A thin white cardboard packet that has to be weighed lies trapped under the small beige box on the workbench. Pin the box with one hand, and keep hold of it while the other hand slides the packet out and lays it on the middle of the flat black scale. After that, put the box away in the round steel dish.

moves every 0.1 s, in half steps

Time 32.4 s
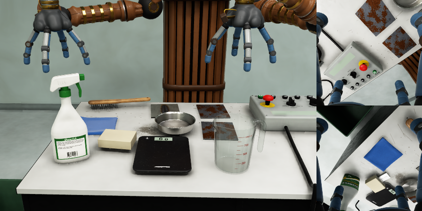C521 R408568538500600500600500496195t500390679i609500679m500609679r391500679e387540631 L570563522500600500400500504195t500610679i610500679m500390679r390500679e655536565

R502498502 L502498502
Ri503500499r497500499
Ri513500494r487500494
Ri523500489r477500489
Ri526500486r474500486
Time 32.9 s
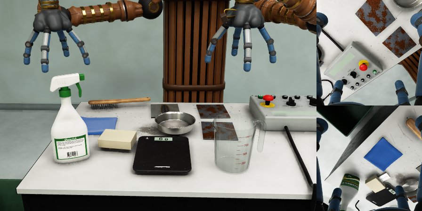C521 R408568538500600500600500496195t500390679i617500676m500609679r383500676e387540631 L570563522500600500400500504195t500610679i610500679m500390679r390500679e655536565

Ri521500486r479500486
Ri515500489r485500489
hold
hold
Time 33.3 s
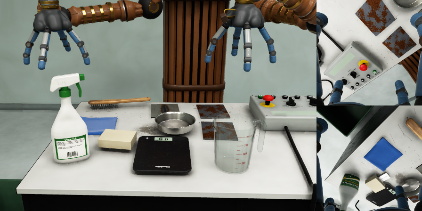C521 R408568538500600500600500496195t500390679i644500659m500609679r356500659e387540631 L570563522500600500400500504195t500610679i610500679m500390679r390500679e655536565

R504498502t500501500 Lt500499500i499500500m500501500r501500500
R514502501500508500500t500506500i501500499m500494500r499500499e500486496 L494502504496504500500t500494500i494500500m500506500r506500500e498494500
R526506499500516500500t500511500m500489500e500472496 L484504507494508498500t500488500i488500500m500512500r512500500e500480498
R538510498502522500500t500511500m500489500e502468492 L474506507490510496500t500489500i488500500m500512500r512500500e496468496
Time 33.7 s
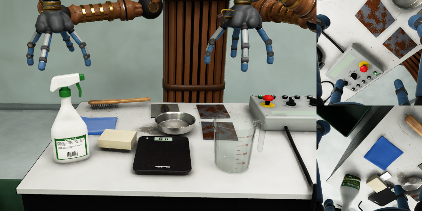C521 R410569537500600500599500490187t500397679i646500658m500603679r354500658e387537631 L568564523501600498400501507187t500603679i603500679m500397679r397500679e655534565

R550514496502528500500t500509500m500489500e503464486 L466510508486514497500t500491500i489500500m500511500r511500500e494462494
R554516491502534500500t500506500m500489500e505458484 L460512508484516497500t500495500i489500500m500511500r511500500e490454496
R556518491502534500500t500505500m500489500e507450484 L458512508484518497500t500495500i489500500m500511500r511500500e488454497
R556518493502534498500t500505500m500489500e509444484 L456512508484518497500t500494500i489500500m500511500r511500500e480452495
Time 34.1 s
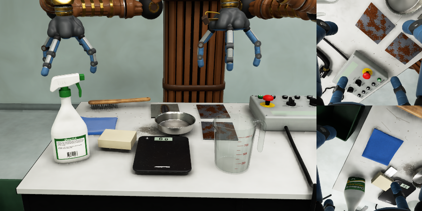C521 R421573535500600503594501466162t500407679i646500657m500589679r354500657e388527629 L559567523504599486402506518162t500593679i589500679m500411679r411500679e653524564

R556516495502534498500t500507500m500489500e511446481 L456514510482518497500t500493500i489500500m500511500r511500500e480470495
R554518493502534498500t500508500m500496500e515468475 L454514510482520497500t500492500i489500500m500511500r511500500
R556518491502534498500t500508500m500496500 L456514508482520497500t500492500i489500500m500512500r511500500
R556518491502534498500t500508500m500497500 L456514508482518497500t500491500i488500500m500512500r512500500
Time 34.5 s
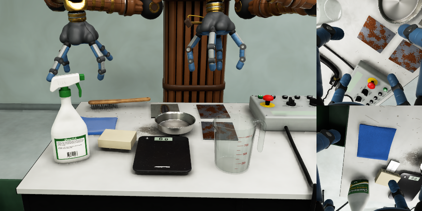C521 R433578533501600505581502442145t500416679i646500657m500581679r354500657e390519625 L549571525504596473406513531139t500583679i575500679m500425679r425500679e647519563

R554520489502534498500t500498500i499500501m500496500r501500501 L456516510484518495500t500491500i488500500m500512500r512500500
R551522483502534500500t500506500i495500504m500483499r505500504 L454518510484520495500t500491500i488500500m500512500r512500500e469498489
R547522478502534500500t500501500i499500500m500499500r500499500 L454518508482520497500t500491500i488500500m500512500r512500500e472496491
R545522472502532500500t500501500i501500499m500502500r499500499 L456518510482518497500t500490500i495500500m500505500r505500500
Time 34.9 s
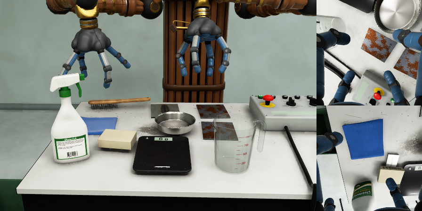C521 R444583528503600506563503422129t500421679i643500660m500570679r357500660e394521617 L538575526502591460412521542113t500572679i561500679m500439679r439500679e640518560

R542524466502532500500t500501500m500508500e530514453 L458520510482518497500t500488500i495500500m500505500r505500500
R538528458502534498500e532512452 L456522508482518497500t500488500
R536528452502534498500 L456524508484518495500t500498499i494500499m500506499r506500499e465526490
R534528450502534500500 L456526510484520495500t500492498i484500496m500516496r516500496e463534490
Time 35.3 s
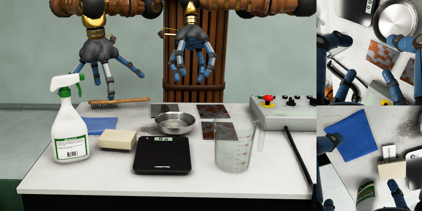C521 R452589519506600508540505408135t500422679i646500657m500577679r354500658e401524607 L528580527499585448419530551096t500559679i556500679m500444679r444500679e633521559

R534528450500534500500 L456526510482520495500t500499500i499500500m500501500r501500500e468518492
R534528448500534500500 L456524510482518497500t500491499i493500499m500506499r507500499e466506494
R534530450500534500500 L456528510482518497500t500499501i508500502m500492502r492500502
R534528450500532500500 L456528508482520497500
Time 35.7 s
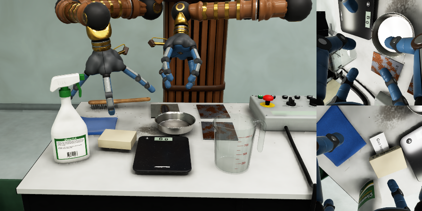C521 R459596507508599508514507401135t500422679i646500657m500577679r354500658e409528596 L518586528494578437428540557083t500553678i549500678m500451678r451500678e624523557

R534528450500532500500e548516452 L458530510484520495500
R534528450500532502500 L462528508486516497500t500501500
R530526454500530502500 L468524508488514497500
R522522467500524500500e539532470 L478518507490512498500
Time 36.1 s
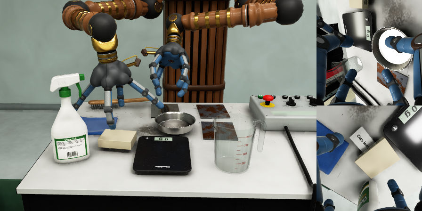C521 R466603495509599508489509401135t500422679i646500657m500577679r354500658e419531587 L509592529488571430438549560091t500555679i555500679m500445679r445500679e617526556

R515512477500516500500 L486508505492508500500
R510502492 L494504504496504500500
hold
R502498504498500500500
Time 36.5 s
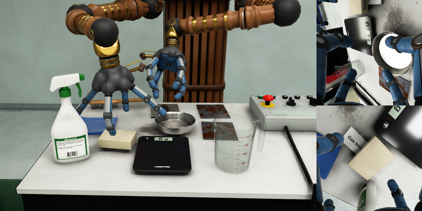C521 R468605492510599508482509402135t500422679i646500657m500577679r354500658e422534584 L506594530486568428440552561091t500555679i555500679m500445679r445500679e616527556

R502498502
hold
hold
R502496504 L502496502
hold
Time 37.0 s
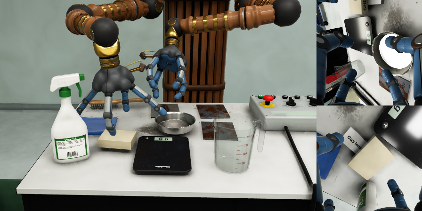C521 R468605492510599507482509402135t500422679i646500657m500577679r354500658e422534584 L506593530486568428440552561091t500555679i555500679m500445679r445500679e616527556

R502496504
L504498504
hold
L502498502
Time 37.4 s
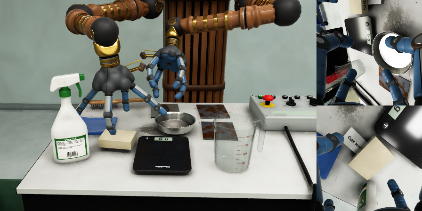C521 R468605492510599507482509402135t500422679i646500657m500577679r354500658e422534585 L507593530486568428440552561091t500555679i555500679m500445679r445500679e616527556

R500506498t500505500m500494500 L490502498e486498501
R494524490t500511500m500489500e515516489 L470508495498500500500e464504498
R489542487500498500500t500511500m500488500e519522489 L445514491496498500500e442516497
R491552488t500511500m500488500e519524489 L425518486494498500500e424520498
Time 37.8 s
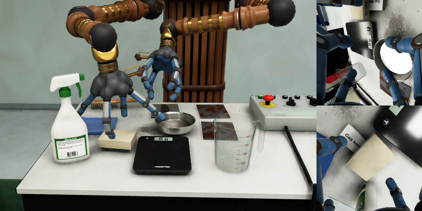C521 R466610490510599507482509402117t500432679i646500657m500568679r354500658e424537584 L500595528486567427439552560091t500555679i556500679m500445679r445500679e608527556

R498558494t500512500m500488500 L415528484494500500500e414528504
R500544500t500512500m500488500e512520495 L411526484494500502500e412530508
R502526502t500513500m500488500e510518496 L417524482494500502500e421528514
Rt500513500m500488500 L429526479494500502500e429526513
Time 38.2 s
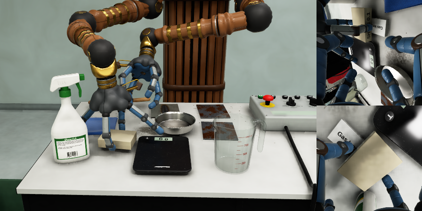C521 R465620489510599507483509402088t500446679i646500657m500555679r354500658e425541583 L480601524487564424439555557091t500556679i556500679m500445679r445500679e589532558

Rt500513500m500488500 L445530477e445530513
Rt500503500m500489500 L463524476e462524510
Rt500505497i499500501m500493497r501500501 L481516483
R504498502t500512494i493500506m500483493r507500506 L496506494
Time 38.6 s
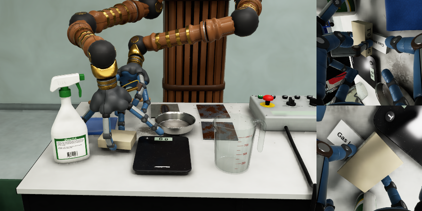C521 R465621489510599507483509402076t500452680i646500658m500548680r354500658e425542583 L471606519487563424438555556091t500556679i556500679m500445679r445500679e580537561

Rt500521492m500475489 L500500502
Rt500519493i492500506m500474490r508500506
Rt500520493i492500506m500473489r508500506
Rt500519493i492500506r508500506
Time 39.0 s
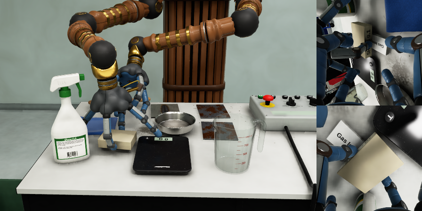C521 R466621489510599507483509402074t500454678i637500665m500548679r363500665e425542583 L470607519486563424439555557091t500556679i556500679m500445679r445500679e581537561

Ri492500505r508500505
Ri492500505r508500505
R502494504i492500505m500472489r508500505
Ri492500505r508500505
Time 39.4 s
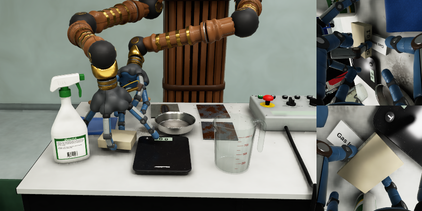C521 R466621489510599507483509402074t500454678i627500671m500548679r373500671e425542583 L470607519486563424439555557091t500556679i556500679m500445679r445500679e581537561

Ri491500505r509500505
hold
L502500500
Ri497500501r503500501 L504516498
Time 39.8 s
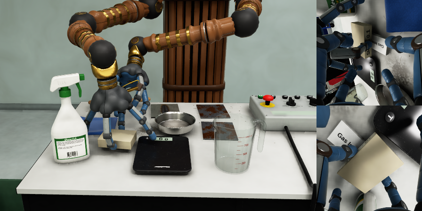C521 R466621489510599507483509402074t500454678i619500676m500548679r381500676e425542583 L470607519486563424439555557091t500556679i556500679m500445679r445500679e581537561

L506534494500498500500
L505546486e492528504
L503548480e494524504
L499530474e492520504
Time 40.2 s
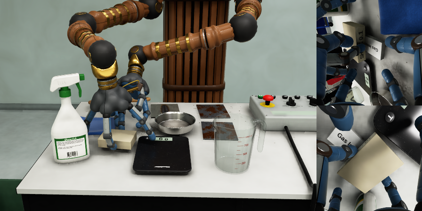C521 R466621489510599507483509402074t500454678i616500677m500548679r384500677e425542583 L471617515487563424438555556091t500556679i556500679m500445679r445500679e580542561

L495508470e488514505
L495500470e490504502
L495500472
L497500476
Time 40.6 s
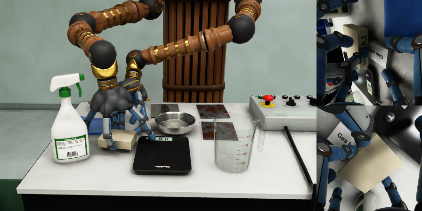C521 R466621489510599507483509402074t500454678i616500677m500548679r384500677e425542583 L469618508487563424438555556091t500556679i556500679m500445679r445500679e578543562

L499500482
L500500492
hold
L502498502
hold
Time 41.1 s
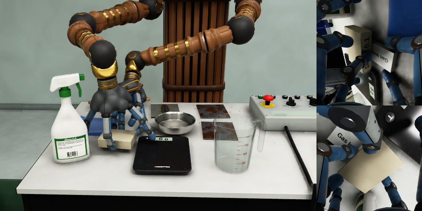C521 R466621489510599507483509402074t500454678i616500677m500548679r384500677e425542583 L468619505487563424438555556091t500555679i556500679m500445679r445500679e578544562

Lt500498501i497500500m500503500r503500500
L504502504t500492500i491500500m500509500r509500500
L504506506t500488500i488500500m500512500r512500500
L504506506t500488500i488500500m500512500r512500500
L504504504t500499500i499500500m500501500r501500500
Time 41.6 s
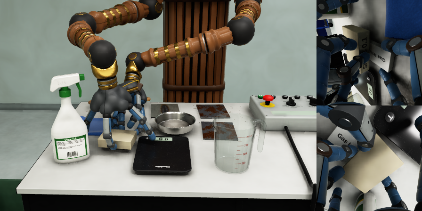C521 R466621489510599507483509402074t500454678i616500677m500548679r384500677e425542583 L469620506487563424438555556070t500545679i545500679m500456679r453499680e578545562

Lt500499498i498500498m500502498r504501497
R502494502 L504500504t500498497i496500497m500504497r508503496
R502492502 L505496512502500500500
R502490502 L505490518506500500500t500495499i494500498m500506498r509503498
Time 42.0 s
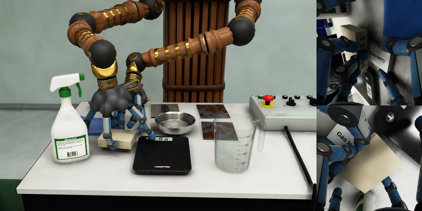C521 R466620489510599507483509402074t500454678i616500677m500548679r384500677e425542583 L469620507487564424438554557065t500545677i541500677m500460677r455497678e579545562

R502490502 L505486518510500498500i496500500m500504500r507503499e498490500
R502490502 L503486518512500497500e496486500
L503486516514500497500e498490500
R500496504 L505486514516500497500e500492498
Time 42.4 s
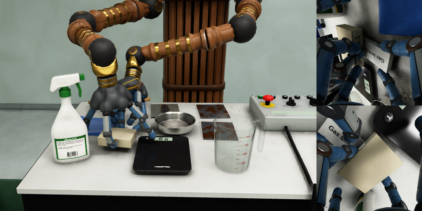C521 R466619489510599507483509402074t500454678i616500677m500548679r384500677e425541583 L469618510488569429439551560061t500544678i537500676m500463676r455497678e579542561

L505484514514498499500
L503486520514500499500r507505498
L505484528514500497500
L508486534514500497500
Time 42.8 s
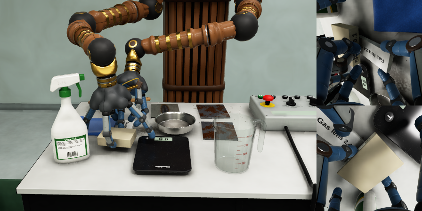C521 R465619489510599507483509402074t500454678i616500677m500548679r384500677e425541583 L470616515489578438440545566061t500544678i537500677m500463676r455497678e581540561

L506488532514500497500
L505490528512500497500e496492500
L505494518508500500500e496494500
L502496506e498502502
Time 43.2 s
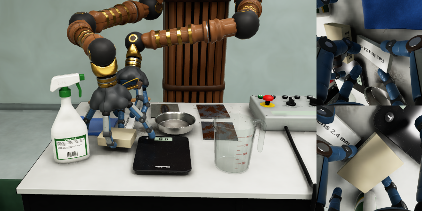C521 R465619489510599507483509402074t500454678i616500677m500548679r384500677e425541583 L471614521490583445440540570061t500544678i537500676m500463676r455497678e581539560

hold
hold
Lr507506498
hold
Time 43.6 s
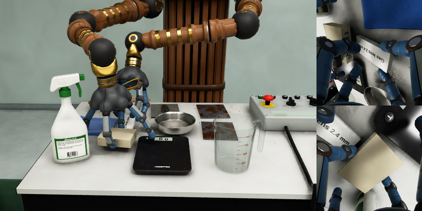C521 R465619489510599507483509402074t500454678i616500677m500548679r384500677e425541583 L471614521490583445440539570061t500544678i537500676m500463676r455497678e581539561

L502494502
hold
Rt500518494i499500500m501471488r501500500
hold
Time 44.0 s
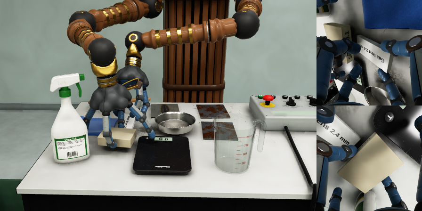C521 R465619489510599507483509402074t500454679i616500677m500548679r384500677e425541583 L471614521490583445440539570061t500544678i537500676m500463676r455497678e581539560

hold
L515488513
L529478521498500500500
Rm499472489 L547466520496502500500
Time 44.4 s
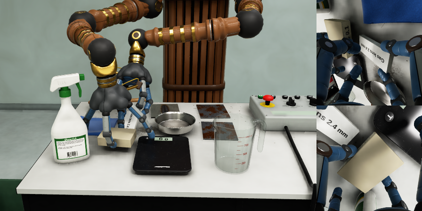C521 R465619489510599507483509402074t500454679i615500677m501547678r385500677e425541583 L474612523490583445440540570061t500544678i537500677m500463676r455497678e585538560

L561458517494504500500e557478487
L572454503492506502500e577468486
L578452490488510503500e590468488
L583452480486514503500e600476493
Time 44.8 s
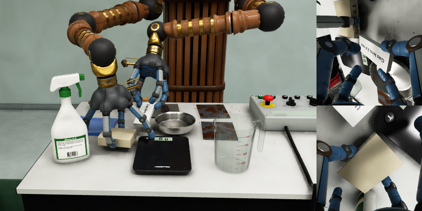C521 R465619489510599507483509402074t500454679i615500677m500548679r385500677e425542583 L491601522484577439444544570061t500544678i537500677m500463676r455497678e602531556

L585456472486516503500e608478499
L588472462486520505500e619484508
L588484452484524505500r507507498e627492514
L585498442484528507500e629506524
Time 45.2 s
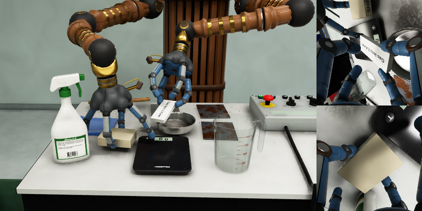C521 R465619489510599507483509402074t500454679i615500677m500548679r385500677e425541583 L509595512471569434455551573061t500544678i537500676m500463676r455498679e629527557

L581502434486530507500e622508530
L569514427488532507500e602518531
L548512418490534506500e573508526
L516516413492534504500e527496511
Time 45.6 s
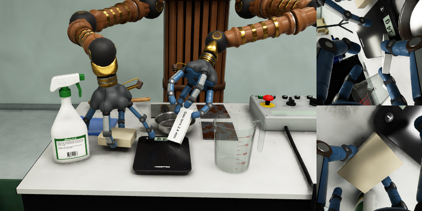C521 R466619489510599507483509402074t500454679i615500677m500548679r385500677e425541583 L520597497455563437469555578061t500544678i537500676m500463676r455498679e651528563

L484516409496532504500e480480493
L460514412498530502500e439466479
L448518420500526500500e409460472
L455530440500518500500e409470476
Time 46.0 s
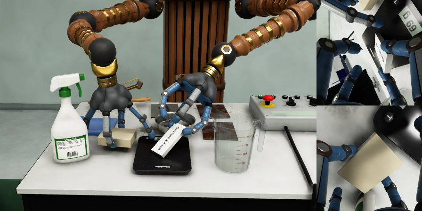C521 R465619489510599507483509402074t500454679i615500677m500548679r385500677e425541583 L511603476440562449488556582061t500544678i537500676m500463676r455498679e641521560

L468538460500512500500
L483542479
L494540492
R504496502 L500538500
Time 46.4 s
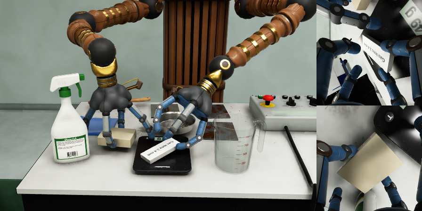C521 R465619489510599507483509402074t500454679i615500677m500548679r385500677e425541583 L507612472438562452491555583061t500544678i537500676m500463676r455498679e631523558

L500528502
L500516504
hold
Lr506505498
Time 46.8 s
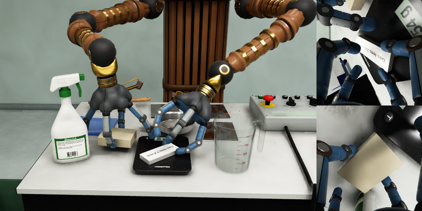C521 R465619489510599507483509402074t500454679i615500677m500548679r385500677e425541583 L507615471438562452491556583061t500544678i537500676m500463676r455498679e631527558

hold
hold
hold
L502500506
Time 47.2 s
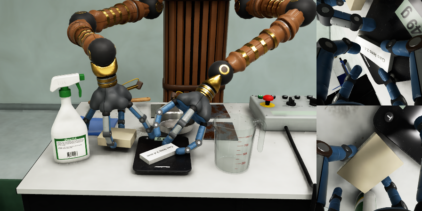C521 R466619489510599507483509402074t500454679i615500677m500548679r385500677e425541583 L507615471438562452491556583061t500544678i537500676m500463676r455498679e631527558

L502502508
hold
hold
hold
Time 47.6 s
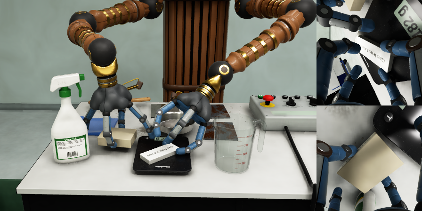C521 R466619489510599507483509402074t500454679i615500677m500548679r385500677e425541583 L507616472438562452491556583061t500544678i537500676m500463676r455498678e631528558

L502498504t500498499r503503499
L502496504t500501500r500500501
L502494504i501500500m500499500r499500500
L502490506t500501500i502500500m500498500r499500500
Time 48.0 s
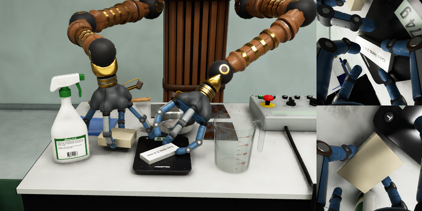C521 R466619489510599507483509402074t500454679i615500677m500548679r385500677e425541583 L507615472438562452491556583063t500545678i537500677m500463677r453497679e631527558

L502486506t500502500i503500500m500497500r498501499e488482499
L502482504t500503500i504500500m500496500r498501499e486476499
L500474504t500510500i513500501m500487501r491502500e486474499
L502466504t500514500i519500502m500481502r487502500e488464501
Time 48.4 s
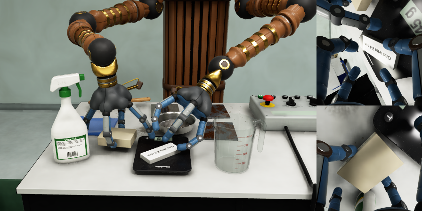C521 R466619489510599507483509402074t500454679i615500677m500548679r385500677e425541583 L507611472438562452491556583072t500550678i542500677m500458677r450498678e631523558

L506458508t500517501i522500502m500477502r483501501e494460502
Rm501472488 L513450513t500515500i520500501m500480501r484501500e502452506
R502496504 L525448525t500509500m500486500r490501500
L536450532t500504500m500493500
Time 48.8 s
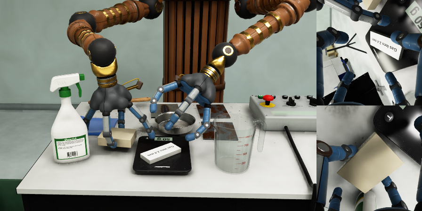C521 R465619489510599507483509402074t500454679i615500677m501547678r385500677e425541583 L511600475438562451491556582117t500569679i567500679m500432679r431500679e635514560

L536460532500502502500i503500500
L529470529
L517484517m500499500
hold
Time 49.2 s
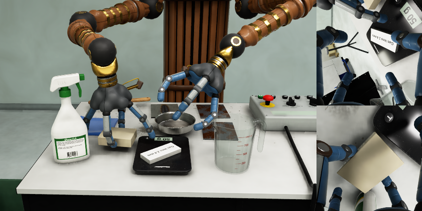C521 R466619489510599507483509402074t500454679i615500677m501547678r385500677e425541583 L516594479438561452491556582119t500570679i569500679m500431679r431500679e643510563

L500500504
hold
L504496508t500502500i503500500m500497500r497500500
L517480517502500498500t500508500i509500500m500492500r492500500e498468506
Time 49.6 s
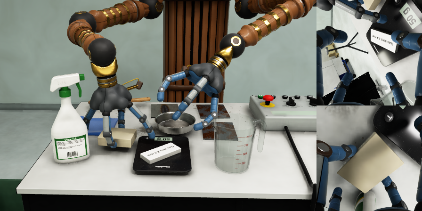C521 R466619489510599507483509402074t500454679i615500677m501547678r385500677e425541583 L516594480438562452491555583122t500571679i570500679m500429679r429500679e643509563

R502492504 L533462526502500496500t500513500i514500500m500486500r486500500e507442516
R508478508 L550450538504500496500t500517500i517500500m500483500r483500500e527436527
R517460513 L562446545506500494500i513500500m500487500r487500500e554464531
R527446519500498504500 L572446547506500492500e568478537
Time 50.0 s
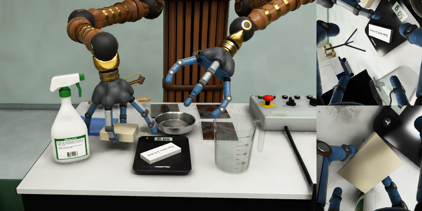C521 R468614491510599507483509402074t500454679i615500677m501547678r385500677e424539584 L528583487441566453493554584157t500589679i588500679m500412679r412500679e652499569

R533442522 L580456546508500492500e574494538
R548450532500500506500 L584464544508502494500e574498540
R560464541500502508500 L586472540508502494500e576516540
R572482549502500510500 L586476536506500492500e570518541
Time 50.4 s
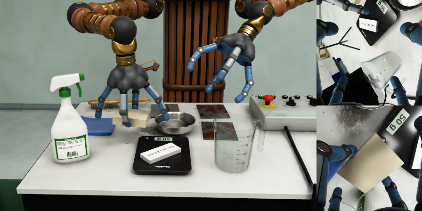C521 R479604498504600507482508402074t500454679i615500677m501547678r385500677e423533584 L547576495444571457496550587159t500589679i589500679m500411679r411500679e670496578

R577496552505500512500 L582482532506500494500e556502541
R581500554503500512500m499473489 L563486525506502496500
R579502554502500510500 L543490518504502496500
R579504554504500510500e541492472 L521494511
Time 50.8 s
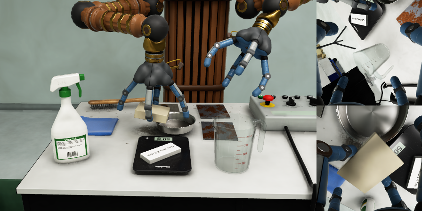C521 R497605509495599509481508402074t500454679i615500677m500547678r385500677e428531580 L559573500447574459498548588159t500589679i589500679m500411679r411500679e680495587

R579502554505500512500
R575502552502498510500
R568502549502498510500
R552500538502500508500
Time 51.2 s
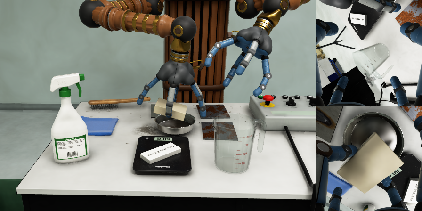C521 R513606520486598511481508402074t500454679i615500677m500547678r385500677e437530575 L560573500447574459499548588159t500589679i589500679m500411679r411500679e681495587

R537498526502500504500
R517498515
hold
hold
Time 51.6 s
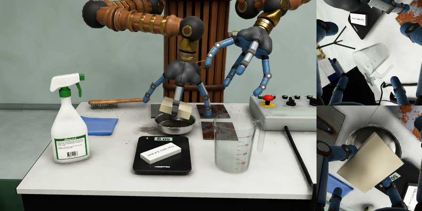C521 R516606522485598512481509402074t500454679i615500677m500547678r385500677e440530573 L560573500447574459499548588159t500589679i589500679m500411679r411500679e680495587

hold
hold
hold
R498498502e504498498 L498498502
R498500502e506496498 L496498500
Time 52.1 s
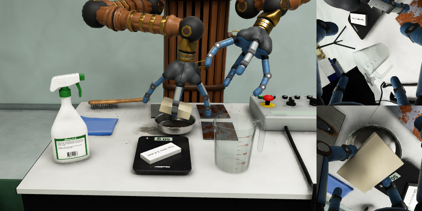C521 R516607522486598512481509402074t500454679i615500677m500547678r385500677e440530573 L560573500447574459499548588159t500589679i589500679m500411679r411500679e680495587

hold
hold
hold
hold
R490510504
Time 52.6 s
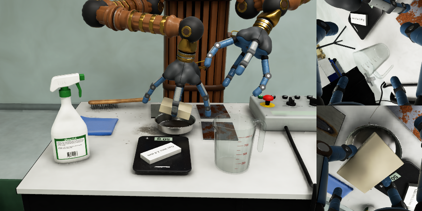C521 R516607522486598512481509402074t500454679i615500677m500547678r385500677e440529573 L559573500447574459499548588159t500589679i589500679m500411679r411500679e680495587

R484522505500500502500
R488526503
R496522502
R498520504
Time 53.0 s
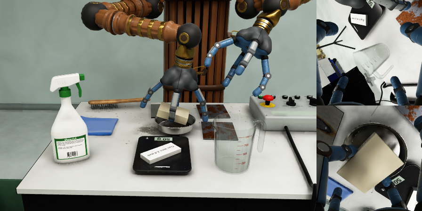C521 R514612522485598512481509402074t500454679i615500677m500547678r385500677e439532574 L559573500447574459499548588159t500589679i589500679m500411679r411500679e680495587

R498518504
R498516502
R500514502
R500508502
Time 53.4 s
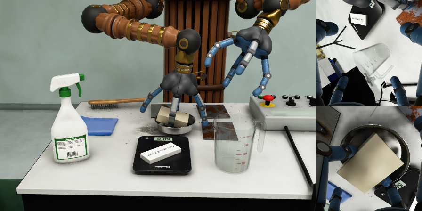C521 R513617522485598512481509402074t500454679i615500677m500547678r385500677e439535574 L559573500447574459499548588159t500589679i589500679m500411679r411500679e680495587

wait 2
R500498502t500514495m500479492
Rt500505499m500493498
Rt500499500m500501500
Rt500499500m500501500
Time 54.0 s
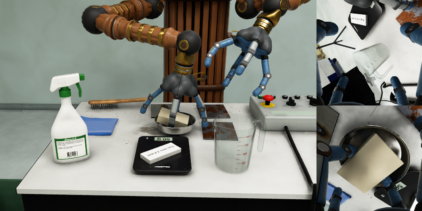C521 R513617522485598512481509402077t500452679i615500677m500549679r385500677e439535574 L559573500447574459499548588159t500589679i589500679m500411679r411500679e680495587

Rt500498500m500501500
Rt500498500m500501500
Rt500494500i507500497m500505500r493500497
Rt500491499i519500490m500509500r484500491
Ri520500489m500507500r483500491
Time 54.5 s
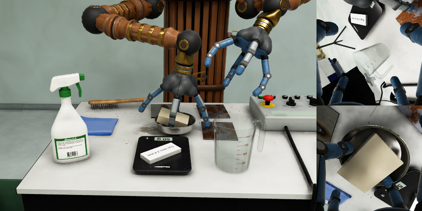C521 R513617522485598512481509402092t500444679i627500671m500556679r375500672e439535574 L559573500447574459499548588159t500589679i589500679m500411679r411500679e680495587

Ri519500488r484500490
R498496502t500499500i513500490r487500491
R498482502i509500493r488500491e500488500
R500464502i504500496r491500493e500478500
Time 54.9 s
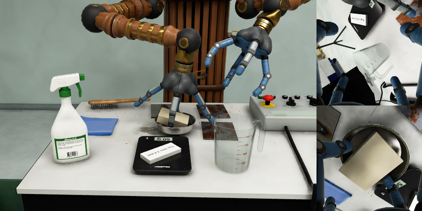C521 R513615522485598512481509402096t500442679i642500661m500558679r358500661e439534574 L559573500447574459499548588159t500589679i589500679m500411679r411500679e680495587

R500450502i505500496e502474498
R498444504i505500496
R492440506r499500499
R484434507i501500499r499500499
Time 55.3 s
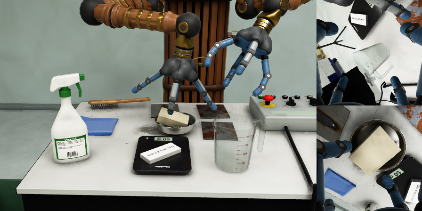C521 R512602523485598511481509402096t500442679i645500658m500558679r355500658e438527574 L559573500447574459499548588159t500589679i589500679m500411679r411500679e680496587

R467434514i501500499e475466515
R451434518e465462522
R441436521e457466528
R439438523e458446534
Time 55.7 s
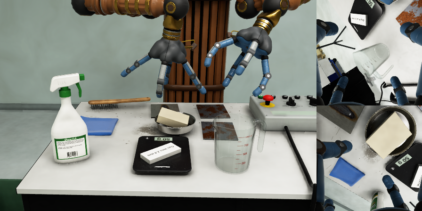C521 R502588527485598511481508402096t500442679i645500659m500558679r354500658e429519580 L559573500447574459499548588159t500589679i589500679m500411679r411500679e680495587

R443442523e466436534
R453448518e473450529
R465462514
R476476509
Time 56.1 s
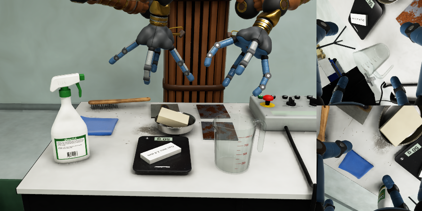C521 R492578530485598511481508402096t500442679i645500659m500558679r354500658e422508588 L559573500447574459499548588159t500589679i589500679m500411679r411500679e680496587

R488488505
hold
hold
R500498504
hold
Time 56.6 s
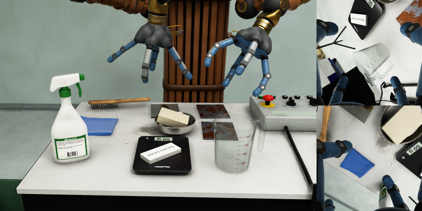C521 R491577531485598512481509402096t500442679i645500659m500558679r354500658e421507589 L559573500447574459499548588159t500589679i589500679m500411679r411500679e680496587

hold
hold
hold
hold
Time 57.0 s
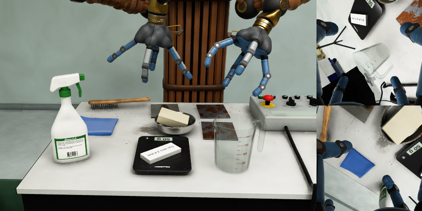C521 R491577531485598512481509402096t500442679i645500659m500558679r354500658e421507589 L559573500447574459499548588159t500589679i589500679m500411679r411500679e680496587

hold
hold
hold
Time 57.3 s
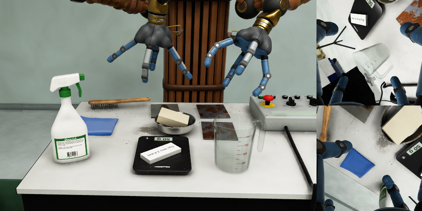C521 R491577531485598512481509402096t500442679i645500659m500558679r354500658e421507589 L559573500447574459499548588159t500589679i589500679m500411679r411500679e680496587

hold
hold
hold
hold
hold
hold
hold
hold
R500498502
done
